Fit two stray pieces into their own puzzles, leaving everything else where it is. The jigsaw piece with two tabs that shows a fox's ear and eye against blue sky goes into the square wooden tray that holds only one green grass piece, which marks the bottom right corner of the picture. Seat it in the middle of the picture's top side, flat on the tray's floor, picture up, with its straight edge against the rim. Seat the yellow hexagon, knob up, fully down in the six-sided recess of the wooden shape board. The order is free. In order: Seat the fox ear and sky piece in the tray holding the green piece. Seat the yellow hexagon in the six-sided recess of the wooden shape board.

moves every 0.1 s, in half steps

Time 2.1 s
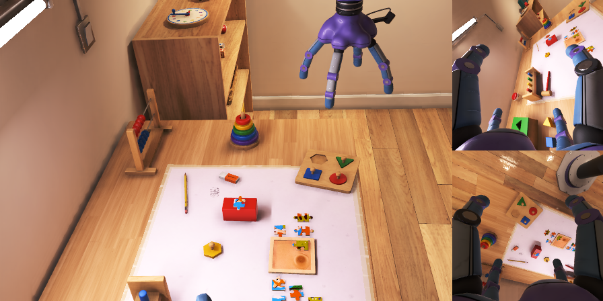C536 R561652519500600500451500413195t500390679i609500679m500609679r391500679 L482658337470529591595503530195t500610679i610500679m500390679r390500679

hold
hold
R499502496498498501500
R497506489496498501500
R494512481493496504500
R492514473489494505500
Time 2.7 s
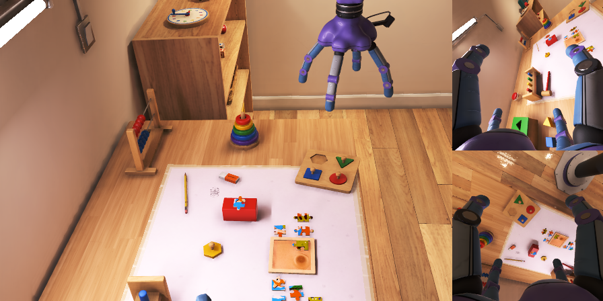C536 R560654515498600496453496412195t500390679i609500679m500609679r391500679 L482658337470529591595503530195t500610679i610500679m500390679r390500679

R488518466485492507500
R485520458483492507500
R485520450480492510500
R483520445477492513500
R478520436476492516500
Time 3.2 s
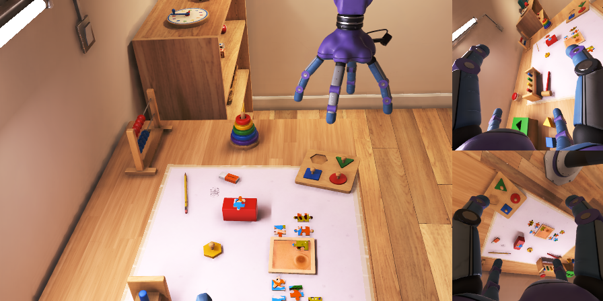C536 R556659502490597479461477411195t500390679i609500679m500609679r391500679 L482658337470529591595503530195t500610679i610500679m500390679r390500679

R477518430474492516500
R475514426470494518500
R473510425468496518500
R472506421467498521500
R470502421465502521500
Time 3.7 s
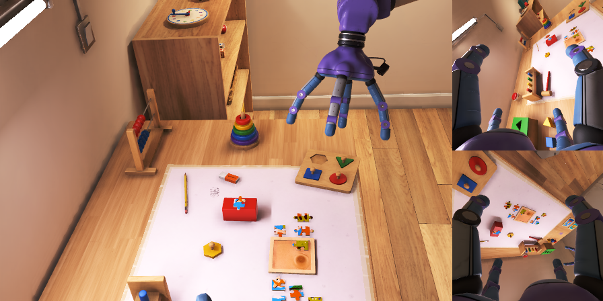C536 R549662481477585452471447420195t500390679i609500679m500609679r391500679 L482658337470529591595503530195t500610679i610500679m500390679r390500679

R469494426463506522500
R466488431463508524500
R464484436463512524500
R462480445463518524500
R461478455463522522500
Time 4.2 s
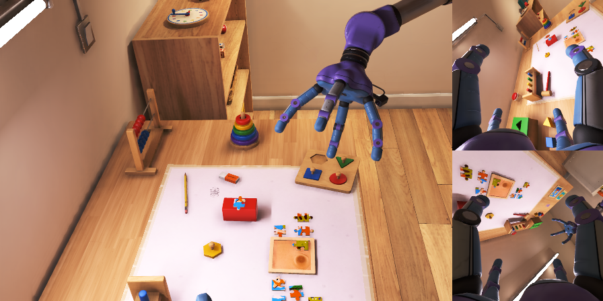C536 R540657463456559432477420445195t500390679i609500679m500609679r391500679 L482658337470529591595503530195t500610679i610500679m500390679r390500679

R460478466466524519500
R462478478468528518500
R464480490469530516500
R465488500472532513500
R468492512474534510500
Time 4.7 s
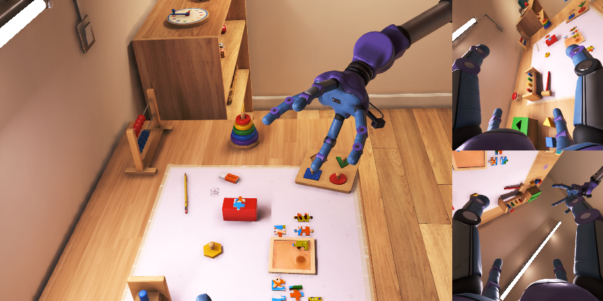C536 R529651459432532434479405476195t500390679i609500679m500609679r391500679 L482658337470529591595503530195t500610679i610500679m500390679r390500679

R471498521475536506500
R475506527478538503500
R480512531482536501500
R486518536485534498500
R491524538486534494500
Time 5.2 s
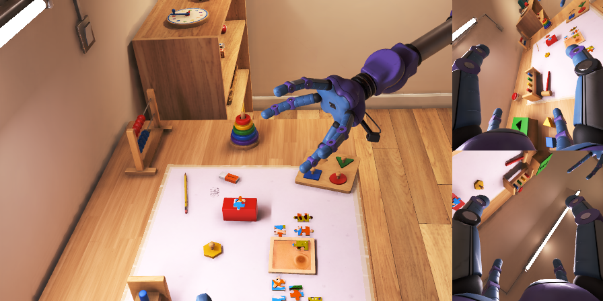C536 R523653468414522455476403500195t500390679i609500679m500609679r391500679 L482658337470529591595503530195t500610679i610500679m500390679r390500679

R497528537488532493500
R500532535491530492500
R502534535493528490500
R507534531493524490500
R510532526495520491500
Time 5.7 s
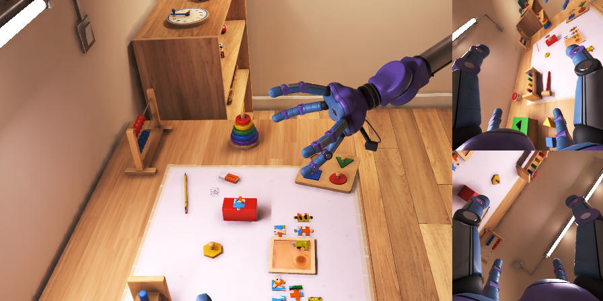C536 R524662478407526475470406515195t500390679i609500679m500609679r391500679 L482658337470529591595503530195t500610679i610500679m500390679r390500679

R509528524497518490500
R510526520497516490500
R509522516496512493500
R508518512498510494500
R505512509499506496500
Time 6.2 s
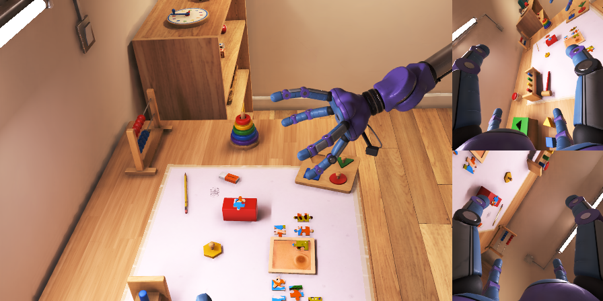C536 R526668483406532486466408521195t500390679i609500679m500609679r391500679 L482658337470529591595503530195t500610679i610500679m500390679r390500679

R503506503499504498500
hold
hold
hold
R501506502495506497500t500507500i493500500m500493500r507500500
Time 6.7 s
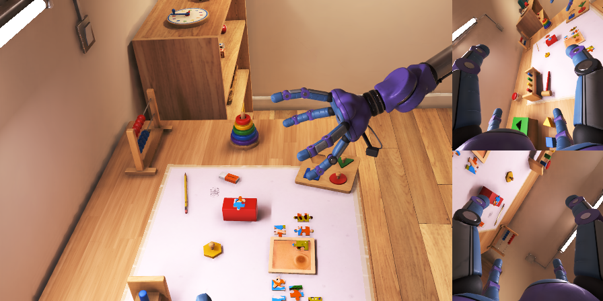C536 R526669484406532487466409522195t500391679i609500679m500609679r391500679 L482658337470529591595503530195t500610679i610500679m500390679r390500679

R502514506488514495500t500512500i488500500m500488500r512500500
R502524508484520495500t500511500i489500500m500489500r511500500
R500530508481524493500t500508500i489500500m500489500r511500500
R494536506480526489500t500505500i489500500m500489500r511500500
R487540504479526487500t500505500i489500500m500489500r511500500
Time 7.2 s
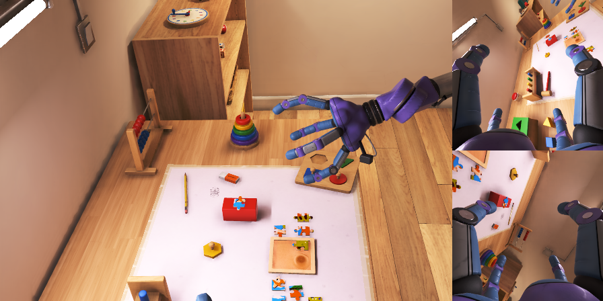C536 R525677486408538501466417544165t500406679i590500679m500590679r410500679 L482658337470529591595503530195t500610679i610500679m500390679r390500679

R479546500479524486500t500506500i489500500m500489500r511500500
R472550496478522482500t500507500i489500500m500489500r511500500
R464552490477520480500t500508500i489500500m500489500r511500500
R460554485477520480500t500509500i489500500m500489500r511500500
R456554480479518479500t500509500i489500500m500489500r511500500
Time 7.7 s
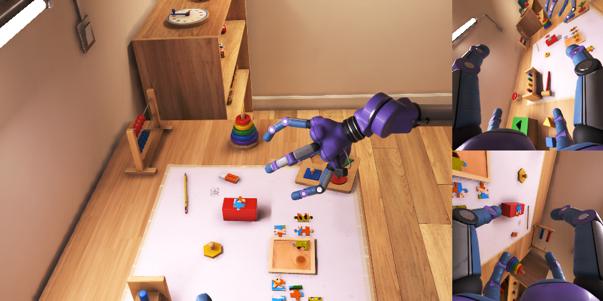C536 R517691484416554509464434566137t500418679i574500679m500574679r426500679 L482658337470529591595503530195t500610679i610500679m500390679r390500679

R456550478482516481500t500509500i489500500m500488500r511500500
R462540478484512482500t500509500i488500500m500488500r512500500
R471530482489510485500t500509500i489500500m500489500r511500500
R484518490t500511500i495500500m500495500r505500500
Rt500511500i496500500m500496500r505500500
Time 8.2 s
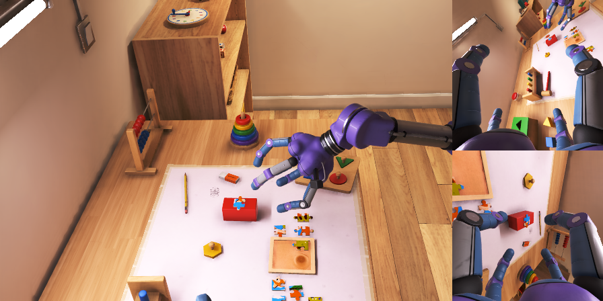C536 R509700480424565509463446575107t500433679i560500679m500560679r440500679 L482658337470529591595503530195t500610679i610500679m500390679r390500679

Rt500511500
R500498500498500501500t500504499i490500498m500490498r510500498
Rt500504500i498500500m500499500r501500500
Rt500502500r499500500
R496502501
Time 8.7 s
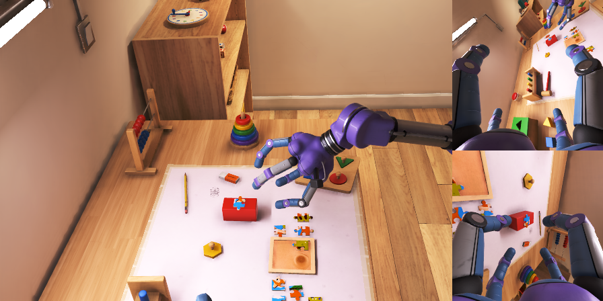C536 R509700480424564509463446576095t500442679i556500679m500557679r444500679 L482658337470529591595503530195t500610679i610500679m500390679r390500679

R482506503i502500500
R466510504
R452516506
R442520509
R436522511
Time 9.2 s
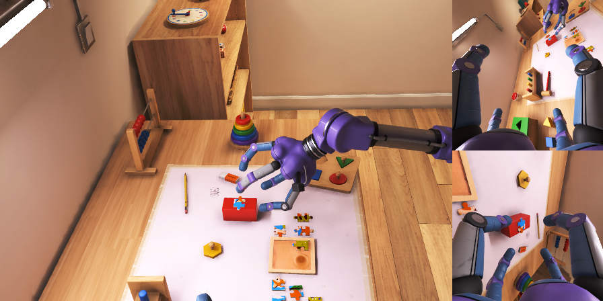C536 R498704481424565509463446576096t500442679i558500679m500558679r443500679 L482658337470529591595503530195t500610679i610500679m500390679r390500679

R436524509
R444524507
R456524505
R468522506
R478518505
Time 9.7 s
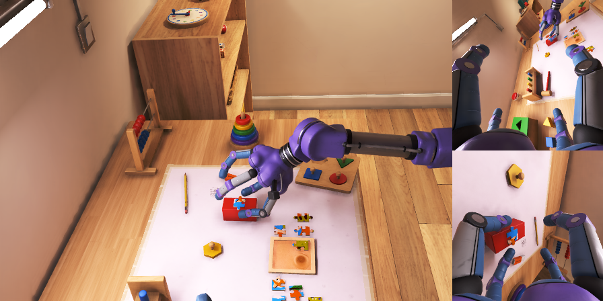C536 R485710483424565509463446576096t500442679i558500679m500558679r443500679 L482658337470529591595503530195t500610679i610500679m500390679r390500679

R490510501
hold
hold
hold
Rt500512500i488500500m500487500r512500500
hold
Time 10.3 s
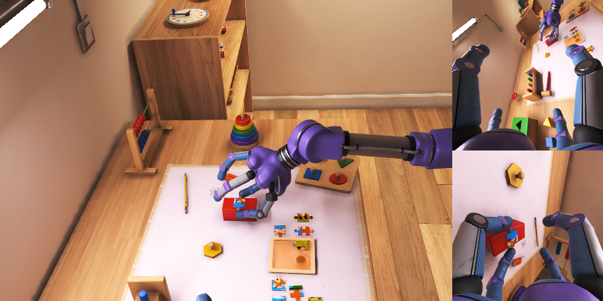C536 R485711483424564509463446576084t500448679i553500679m500552679r448500679 L482658337470529591595503530195t500610679i610500679m500390679r390500679

Rt500512500i488500500m500488500r512500500
Rt500502499i497500499m500496499r503500499
hold
Rt500500499m500501499r501498499
Rt500502500i499500500m500499500r502498500
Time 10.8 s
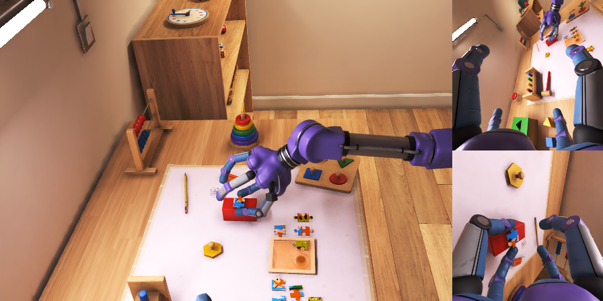C536 R485711483424564509463446576073t500453679i546500678m500545678r453501679 L482658337470529591595503530195t500610679i610500679m500390679r390500679

Rm500499500
hold
hold
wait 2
R500496500
R500486500
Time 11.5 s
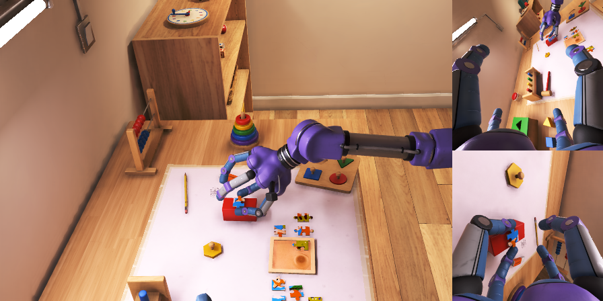C536 R485710483424564509463446576071t500453679i545500678m500544678r453501679 L482658337470529591595503530195t500610679i610500679m500390679r390500679

R500472500
R500462500
R498466501
hold
hold
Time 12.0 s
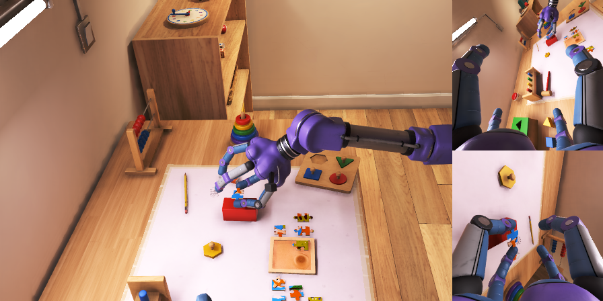C536 R484704483424564509463446576071t500453679i545500678m500544678r453501679 L482658337470529591595503530195t500610679i610500679m500390679r390500679

hold
hold
R509500487500500492500
R516502470500500485500
R520502456498502480500
R526506448496502474500
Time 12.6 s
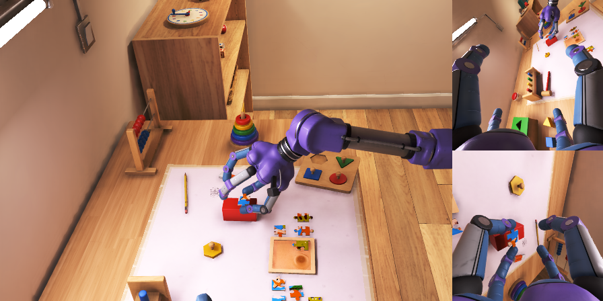C536 R488704476432573509458451577071t500453679i545500678m500544678r453501679 L482658337470529591595503530195t500610679i610500679m500390679r390500679

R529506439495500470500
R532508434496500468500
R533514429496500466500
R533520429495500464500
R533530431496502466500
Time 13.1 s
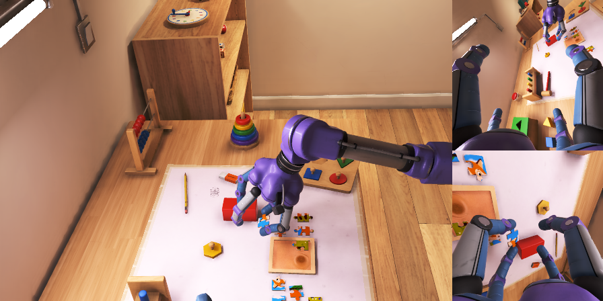C536 R498709459456589506446468578071t500453679i545500678m500544678r453501679 L482658337470529591595503530195t500610679i610500679m500390679r390500679

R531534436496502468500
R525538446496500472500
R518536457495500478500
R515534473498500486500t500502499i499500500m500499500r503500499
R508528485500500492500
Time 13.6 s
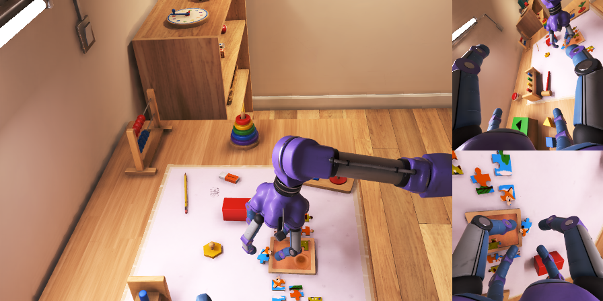C536 R505719447474596504442481579069t500455678i545500678m500544678r455500678 L482658337470529591595503530195t500610679i610500679m500390679r390500679

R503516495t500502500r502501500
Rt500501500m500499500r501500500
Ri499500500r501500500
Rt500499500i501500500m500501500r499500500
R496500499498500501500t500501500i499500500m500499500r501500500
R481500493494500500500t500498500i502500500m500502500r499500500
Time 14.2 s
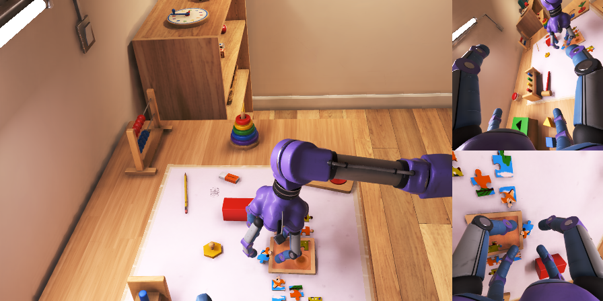C536 R504720447474597503442482579067t500456678i544500678m500543678r456500678 L482658337470529591595503530195t500610679i610500679m500390679r390500679

R464498486487498500500t500494500i506500500m500506500r494500500
R445494477481496500500t500491501i509500501m500510501r491500501
R436492474477496499500t500492500r492500500
R436494474479496498500t500496500m500505500r495500500
R443500478481498500500i502500500
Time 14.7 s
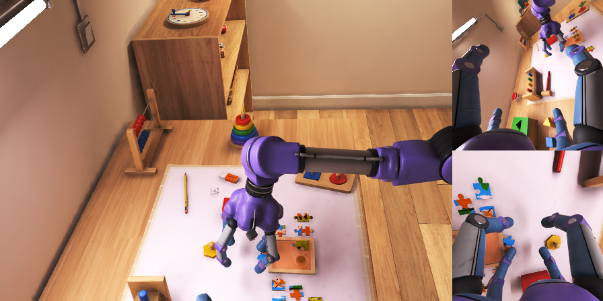C536 R489719440477596486439497579086t500447679i552500679m500553679r447500679 L482658337470529591595503530195t500610679i610500679m500390679r390500679

R464510484486498502500
R486520494m500501500
R502516499
R508506500
R512500498
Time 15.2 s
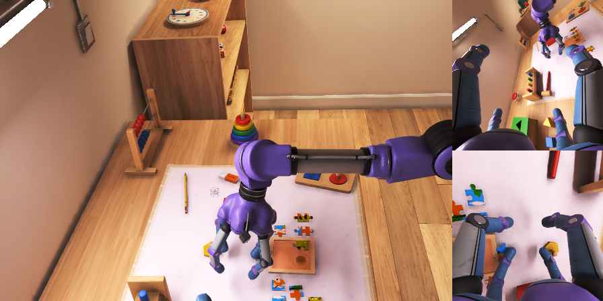C536 R487722438476595481439500579087t500447679i553500679m500553679r447500679 L482658337470529591595503530195t500610679i610500679m500390679r390500679

R513502500
R511502501
R513500500
R513500500
R510500499
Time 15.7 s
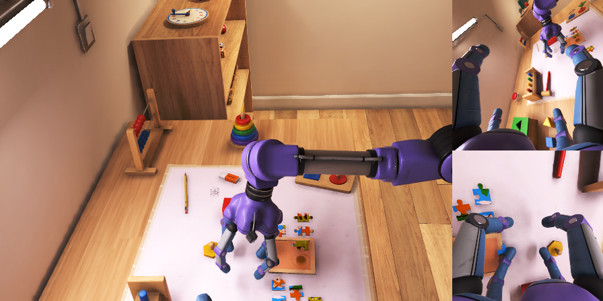C536 R490722438476595481439500579087t500447679i553500679m500553679r447500678 L482658337470529591595503530195t500610679i610500679m500390679r390500679

R506498500
R504494501
R504494501
R502494499
R502496499
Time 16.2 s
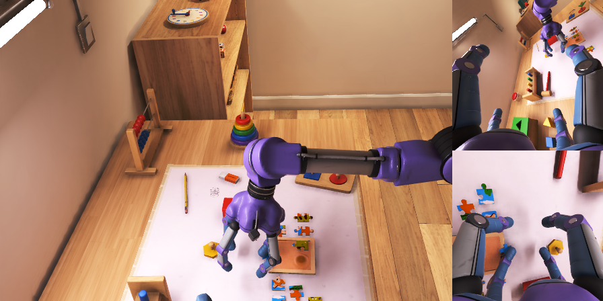C536 R491720438476595481439500579087t500447679i553500679m500553679r447500679 L482658337470529591595503530195t500610679i610500679m500390679r390500679

hold
hold
hold
R491502505
R486502510
R489506512
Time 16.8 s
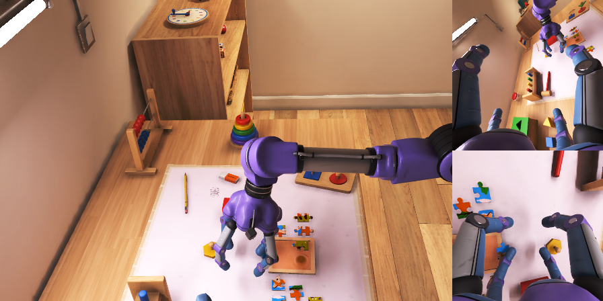C536 R489721440476595481439500579087t500447679i553500679m500553679r447500679 L482658337470529591595503530195t500610679i610500679m500390679r390500679

R496510507
R502508501
R506502498
R510500497
R508500500
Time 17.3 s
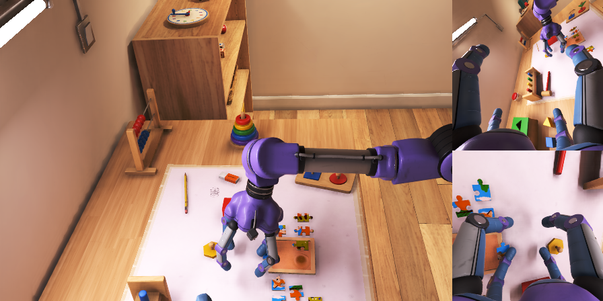C536 R491722440476595481439500579087t500447679i553500679m500553679r447500679 L482658337470529591595503530195t500610679i610500679m500390679r390500679

R508500500
R506500500
R504498499
R502494499
R502492499
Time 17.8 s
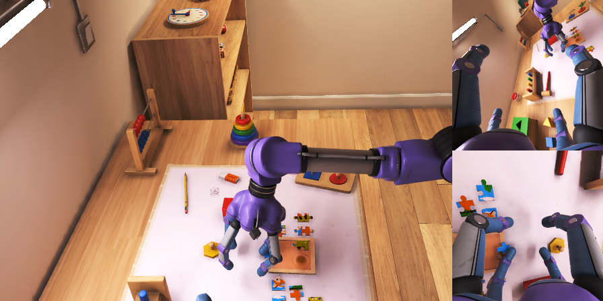C536 R492721440476595481439500579087t500447679i553500679m500553679r447500679 L482658337470529591595503530195t500610679i610500679m500390679r390500679

R502494499
hold
hold
R494500502
R490500501
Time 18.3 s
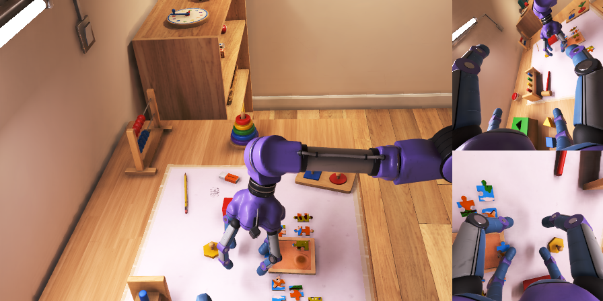C536 R491721440476595481439500579087t500447679i553500679m500553679r447500679 L482658337470529591595503530195t500610679i610500679m500390679r390500679

R492500500
R498502501
R504502501
R510500499
R512498498
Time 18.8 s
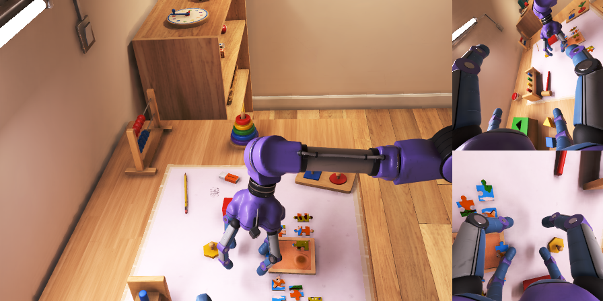C536 R492721440476595481439500579087t500447679i553500679m500553679r447500679 L482658337470529591595503530195t500610679i610500679m500390679r390500679

R510498497
R508498500
R508498500
hold
hold
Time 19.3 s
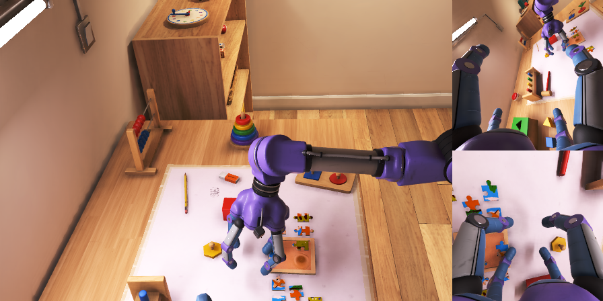C536 R494720440476595481439500579087t500447679i553500679m500553679r447500679 L482658337470529591595503530195t500610679i610500679m500390679r390500679

hold
R504500499
R508500500
R512500498
R510500499
R508500500
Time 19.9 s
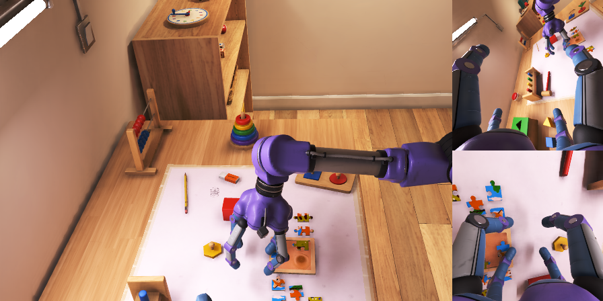C536 R496720439475595481439500579087t500447679i553500679m500553679r447500679 L482658337470529591595503530195t500610679i610500679m500390679r390500679

R506500500
R504502499
R502502499
hold
hold
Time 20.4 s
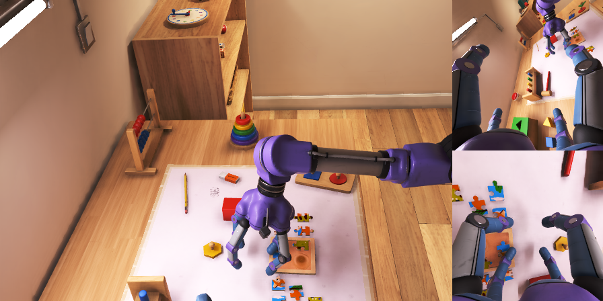C536 R497720439476595481439500579087t500447679i553500679m500553679r447500678 L482658337470529591595503530195t500610679i610500679m500390679r390500679

hold
hold
R502500499
R504502501r499499501
hold
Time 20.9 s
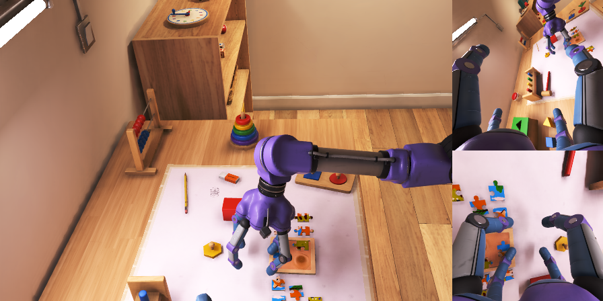C536 R497721439476595481439500579087t500447679i553500679m500553679r447500679 L482658337470529591595503530195t500610679i610500679m500390679r390500679

R502500501
R502500499r499500500
hold
hold
R512494498
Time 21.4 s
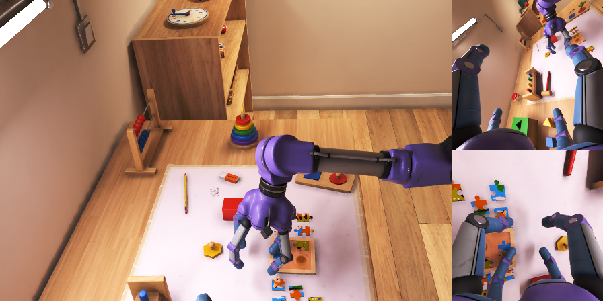C536 R498720439476595481439500579087t500447679i553500679m500553679r447500679 L482658337470529591595503530195t500610679i610500679m500390679r390500679

R524490497r498500500
R538494495r499500500
R544500493
R536508495r501500500
R520514496
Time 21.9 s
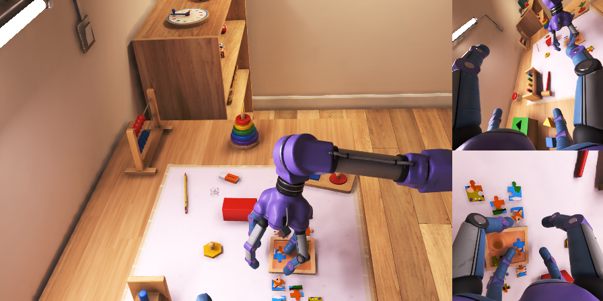C536 R507720438475595481439499579087t500447679i553500679m500553679r446500679 L482658337470529591595503530195t500610679i610500679m500390679r390500679

R506512498
R498504501
R492500502
R492500500
hold
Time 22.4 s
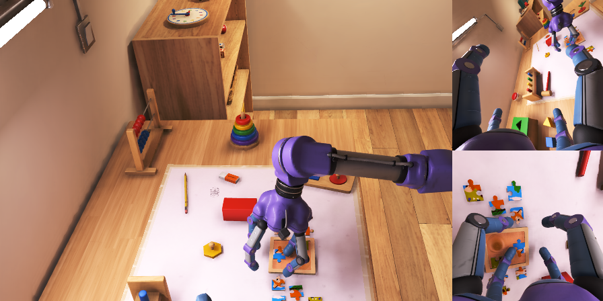C536 R506721438476595481439500579087t500447679i553500679m500553679r447500679 L482658337470529591595503530195t500610679i610500679m500390679r390500679

hold
hold
R507490502t500511500i488500500m500488500r512500500
R510476505
R503458511500502500500t500511500i487500500m500488500r512500500
R489448518502504499500t500511500i487500500m500488500r512500500
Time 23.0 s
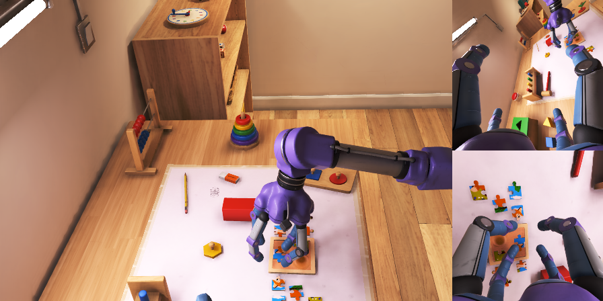C536 R507715440475595482440499580063t500459679i541500679m500541679r459500679 L482658337470529591595503530195t500610679i610500679m500390679r390500679

R457444517508510500500t500511500i487500500m500488500r512500500
R429450513515518500500t500512500i487500500m500488500r512500500
R411468517517524501500t500512500i487500499m500487499r513500499
R406486527520528502500t500510500i494500499m500493499r506500499
R411502529520526504500t500505500i494500500m500494500r506500500
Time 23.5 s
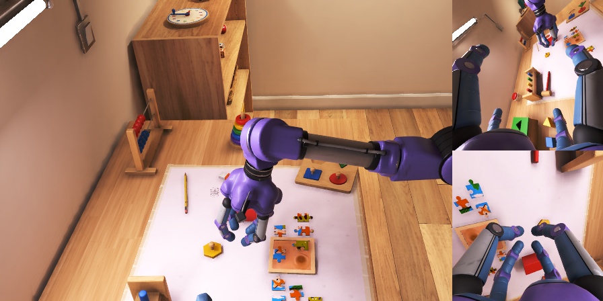C536 R487706446473596500456488589029t500477679i524500679m500525679r474500678 L482658337470529591595503530195t500610679i610500679m500390679r390500679

R420510526518522505500t500501499i497500499m500498499r503500499
R440514522516518504500t500507496i487500494m500489495r512500495
R455512518511514503500t500503499i495500498m500496498r504500498
R475508508t500508497i490500495m500490495r510500495
R492502502503502503500t500510495i486500492m500485492r514500492
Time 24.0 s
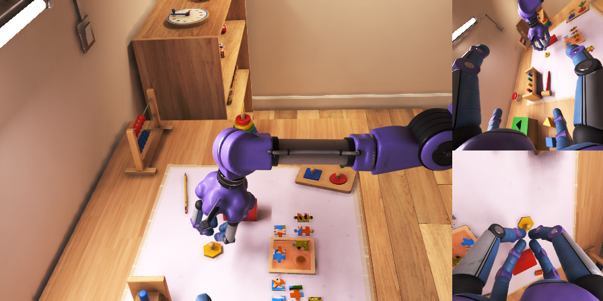C536 R474709451473595512467479592012t500484676i514500675m500516674r485500674 L482658337470529591595503530195t500610679i610500679m500390679r390500679

Rt500496502i506500503m500504503r496500503
Rr491500506
hold
hold
R492518502
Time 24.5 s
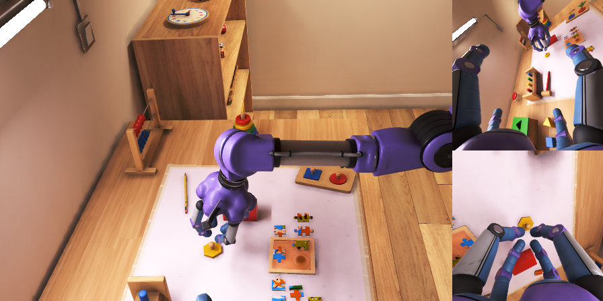C536 R474709451472595513468478592023t500478678i521500678m500521678r479500679 L482658337470529591595503530195t500610679i610500679m500390679r390500679

R487538504
R485548507
R485548507
R487542506
R491532505
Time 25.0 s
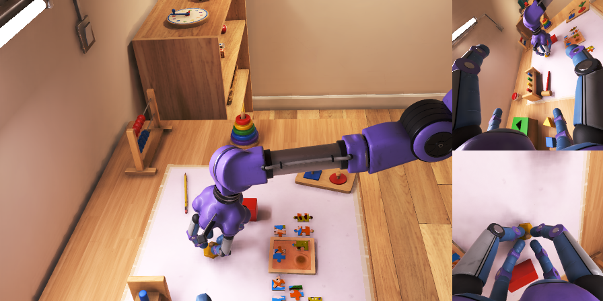C536 R471721453472595513468478592024t500478679i521500678m500521678r479500679 L482658337470529591595503530195t500610679i610500679m500390679r390500679

R495516504
hold
hold
hold
Rt500504500i496500500m500496500r505500500
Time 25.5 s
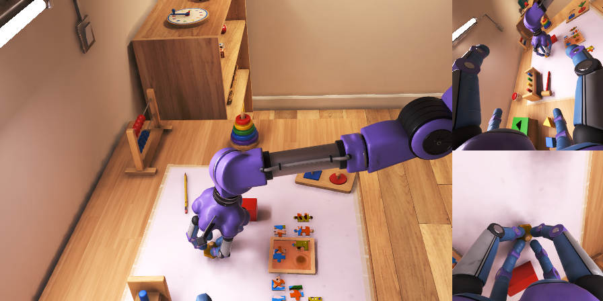C536 R470722453472595513467478592024t500478679i521500679m500521678r479500679 L482658337470529591595503530195t500610679i610500679m500390679r390500679

hold
Rt500504500i495500500m500496500r505500500
Rt500504500i495500500m500495500r506500500
Rt500504500i495500500r505500500
Rt500505500i495500500m500495500r506500499
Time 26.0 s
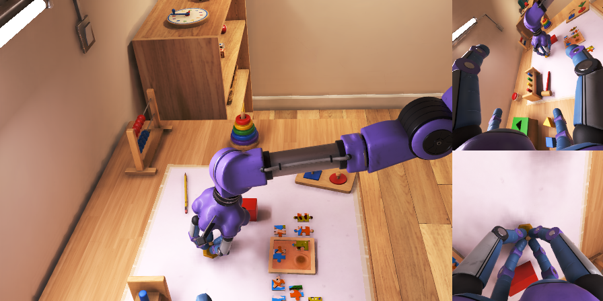C536 R470722453472595513468478592012t500484679i516500680m500516679r485500680 L482658337470529591595503530195t500610679i610500679m500390679r390500679

R500500500500502500500t500499500i500500499m500497500r501500499
R500490500t500503498i494500496m500495497r507500496
R500476500t500506496i489500494m500491494r511500494
R500466500t500509495i486500493m500489493r514500492
R499464498i487500493
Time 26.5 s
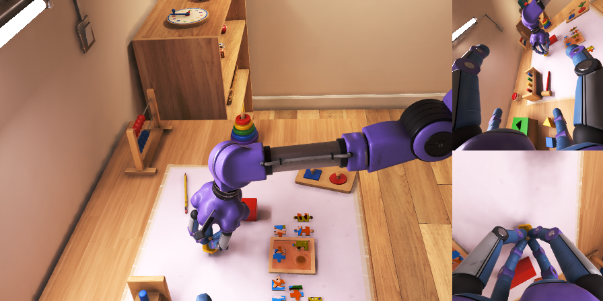C536 R470717453472595513468478592009t500485678i515500679m500514678r486500679 L482658337470529591595503530195t500610679i610500679m500390679r390500679

R499478498
R500492500500500500500
hold
hold
R512488511
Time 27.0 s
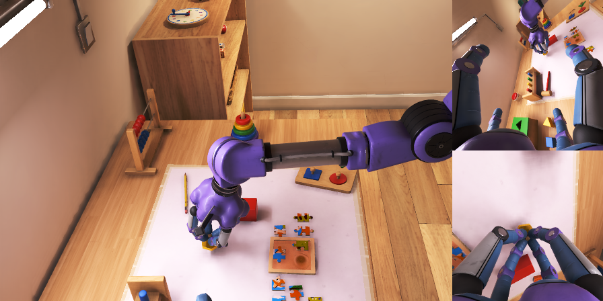C536 R470715453472595513468478592009t500485678i515500679m500514678r486500679 L482658337470529591595503530195t500610679i610500679m500390679r390500679

R527476525
R542472542
R551476551500498500500
R560486561
R568496571500500500500
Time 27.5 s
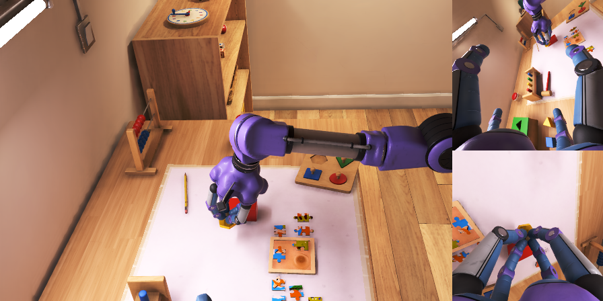C536 R483709466471595513468478592009t500485678i515500679m500514678r486500679 L482658337470529591595503530195t500610679i610500679m500390679r390500679

R571502575500500500500
R573502574500500500500
R572502572500500500500
R572502572500500500500
R573502574
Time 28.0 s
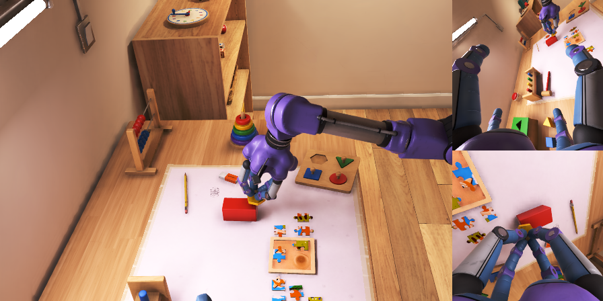C536 R503709485469594513468477592009t500485678i515500679m500514678r486500679 L482658337470529591595503530195t500610679i610500679m500390679r390500679

R573502574500498500500
R573502574
R573500574
R571500575498500501500
R571502575
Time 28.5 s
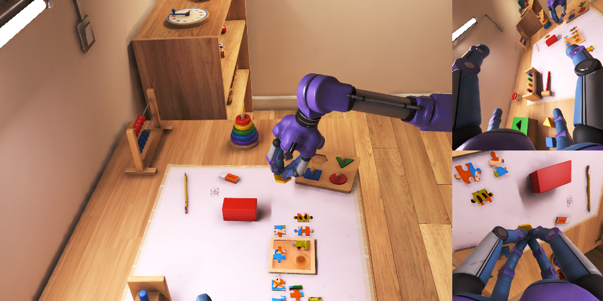C536 R522709505468594513467476591009t500485678i515500679m500514678r486500679 L482658337470529591595503530195t500610679i610500679m500390679r390500679

R573502574500500500500
R573502574
R570500573500498500500
R567500568498498501500
R560502561
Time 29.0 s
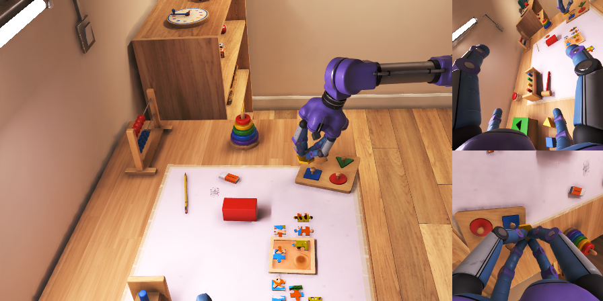C536 R540709524467594513467476591009t500485678i515500679m500514678r486500679 L482658337470529591595503530195t500610679i610500679m500390679r390500679

R555504556
R549508550
R539526540
R527540527500500500500
R512542513
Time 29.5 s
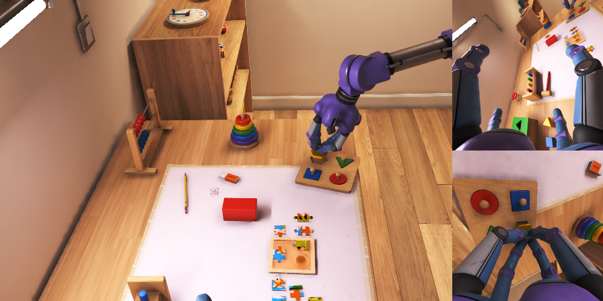C536 R550715534467594513467476591009t500485678i515500679m500514678r486500679 L482658337470529591595503530195t500610679i610500679m500390679r390500679

R503532503
R500516500i488499493r513499493
hold
R500500500
hold
hold
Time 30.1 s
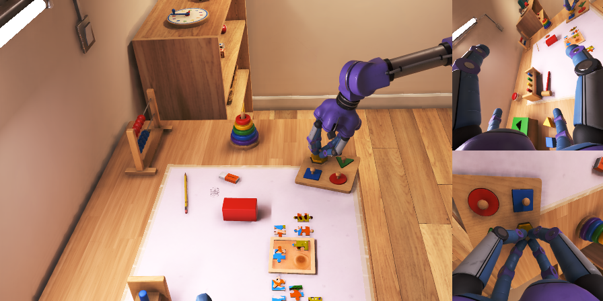C536 R550718534467594513467476591009t500485678i515500679m500514678r486499679 L482658337470529591595503530195t500610679i610500679m500390679r390500679

R498502499
R498504499502502499500
R498504499
R498504501500502500500
R501506502
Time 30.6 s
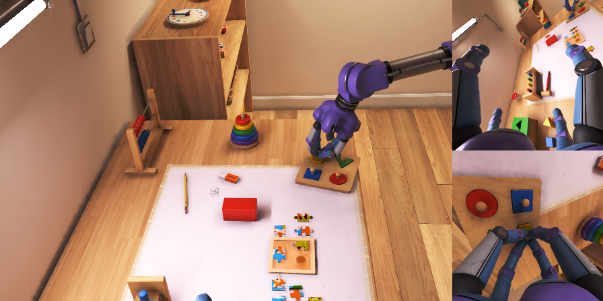C536 R550719534468594514468476592009t500485678i515500679m500514678r486499679 L482658337470529591595503530195t500610679i610500679m500390679r390500679

R500508500
R500508500
R500506500
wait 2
Rt500505498i492500496m499494497r508499496
Rt500501499i498500499m500498499r502500499
Rt500498500i502500500m500502500r498500500
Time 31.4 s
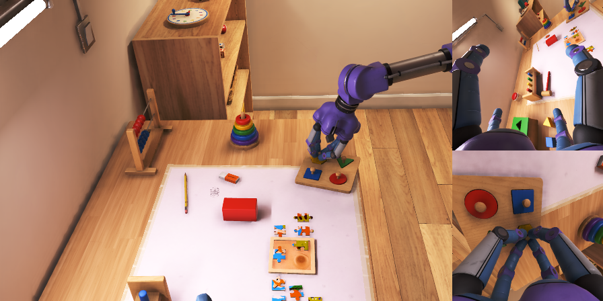C536 R550721534468594514468476592010t500485679i515500679m500514678r486500679 L482658337470529591595503530195t500610679i610500679m500390679r390500679

Rt500496500i504500500m500504500r496500500
Rt500493500i507500500m500507500r492500500
Rt500482500i520500499m500520500r479500499
Rt500485500i517500500m500517500r482500499
Rt500488501r488500500
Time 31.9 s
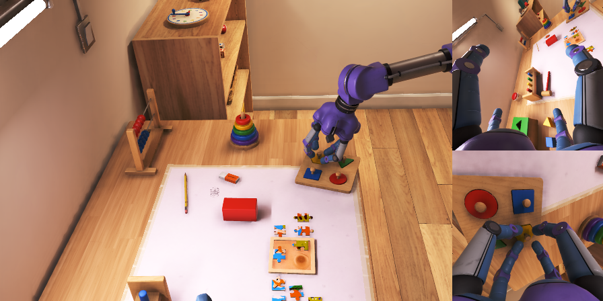C536 R550721534468594514468476592041t500469678i531500678m500530678r470500678 L482658337470529591595503530195t500610679i610500679m500390679r390500679

Rt500496501i504500501m500505501r494500501
Rt500499500r499500500
R500496500
R500488500
R501476496
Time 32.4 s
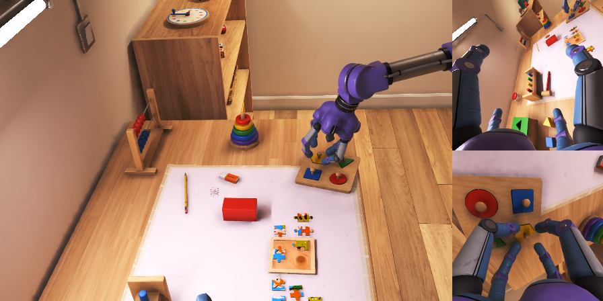C536 R550720534468594514468476592050t500465679i535500679m500535679r465500678 L482658337470529591595503530195t500610679i610500679m500390679r390500679

R499460490
R499444484
R499432477
R500430473
R499436475
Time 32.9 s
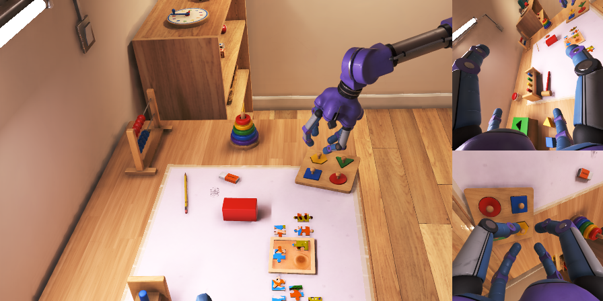C536 R550705529467593514468475591050t500465679i535500679m500535679r465500678 L482658337470529591595503530195t500610679i610500679m500390679r390500679

R500452481
R500476492
R499494498
hold
R500500500
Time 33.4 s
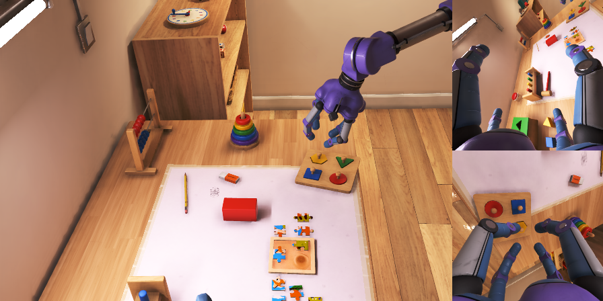C536 R550698526468594514468475592050t500465679i535500679m500535679r465500678 L482658337470529591595503530195t500610679i610500679m500390679r390500679

hold
hold
hold
hold
hold
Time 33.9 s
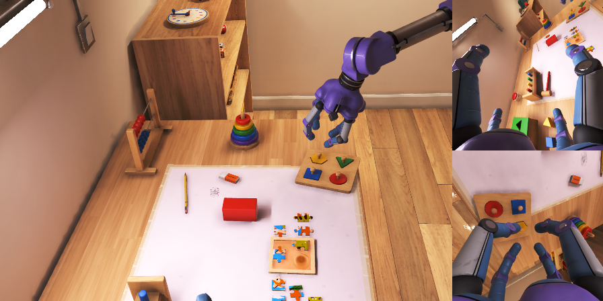C536 R550698526468594514468476592050t500465679i535500679m500535679r465500678 L482658337470529591595503530195t500610679i610500679m500390679r390500679

hold
hold
hold
hold
hold
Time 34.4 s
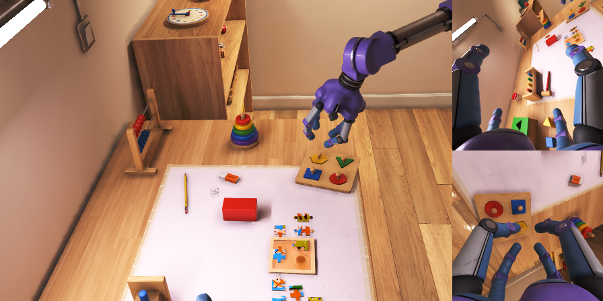C536 R550698526468594514468476592050t500465679i535500679m500535679r465500678 L482658337470529591595503530195t500610679i610500679m500390679r390500679

done
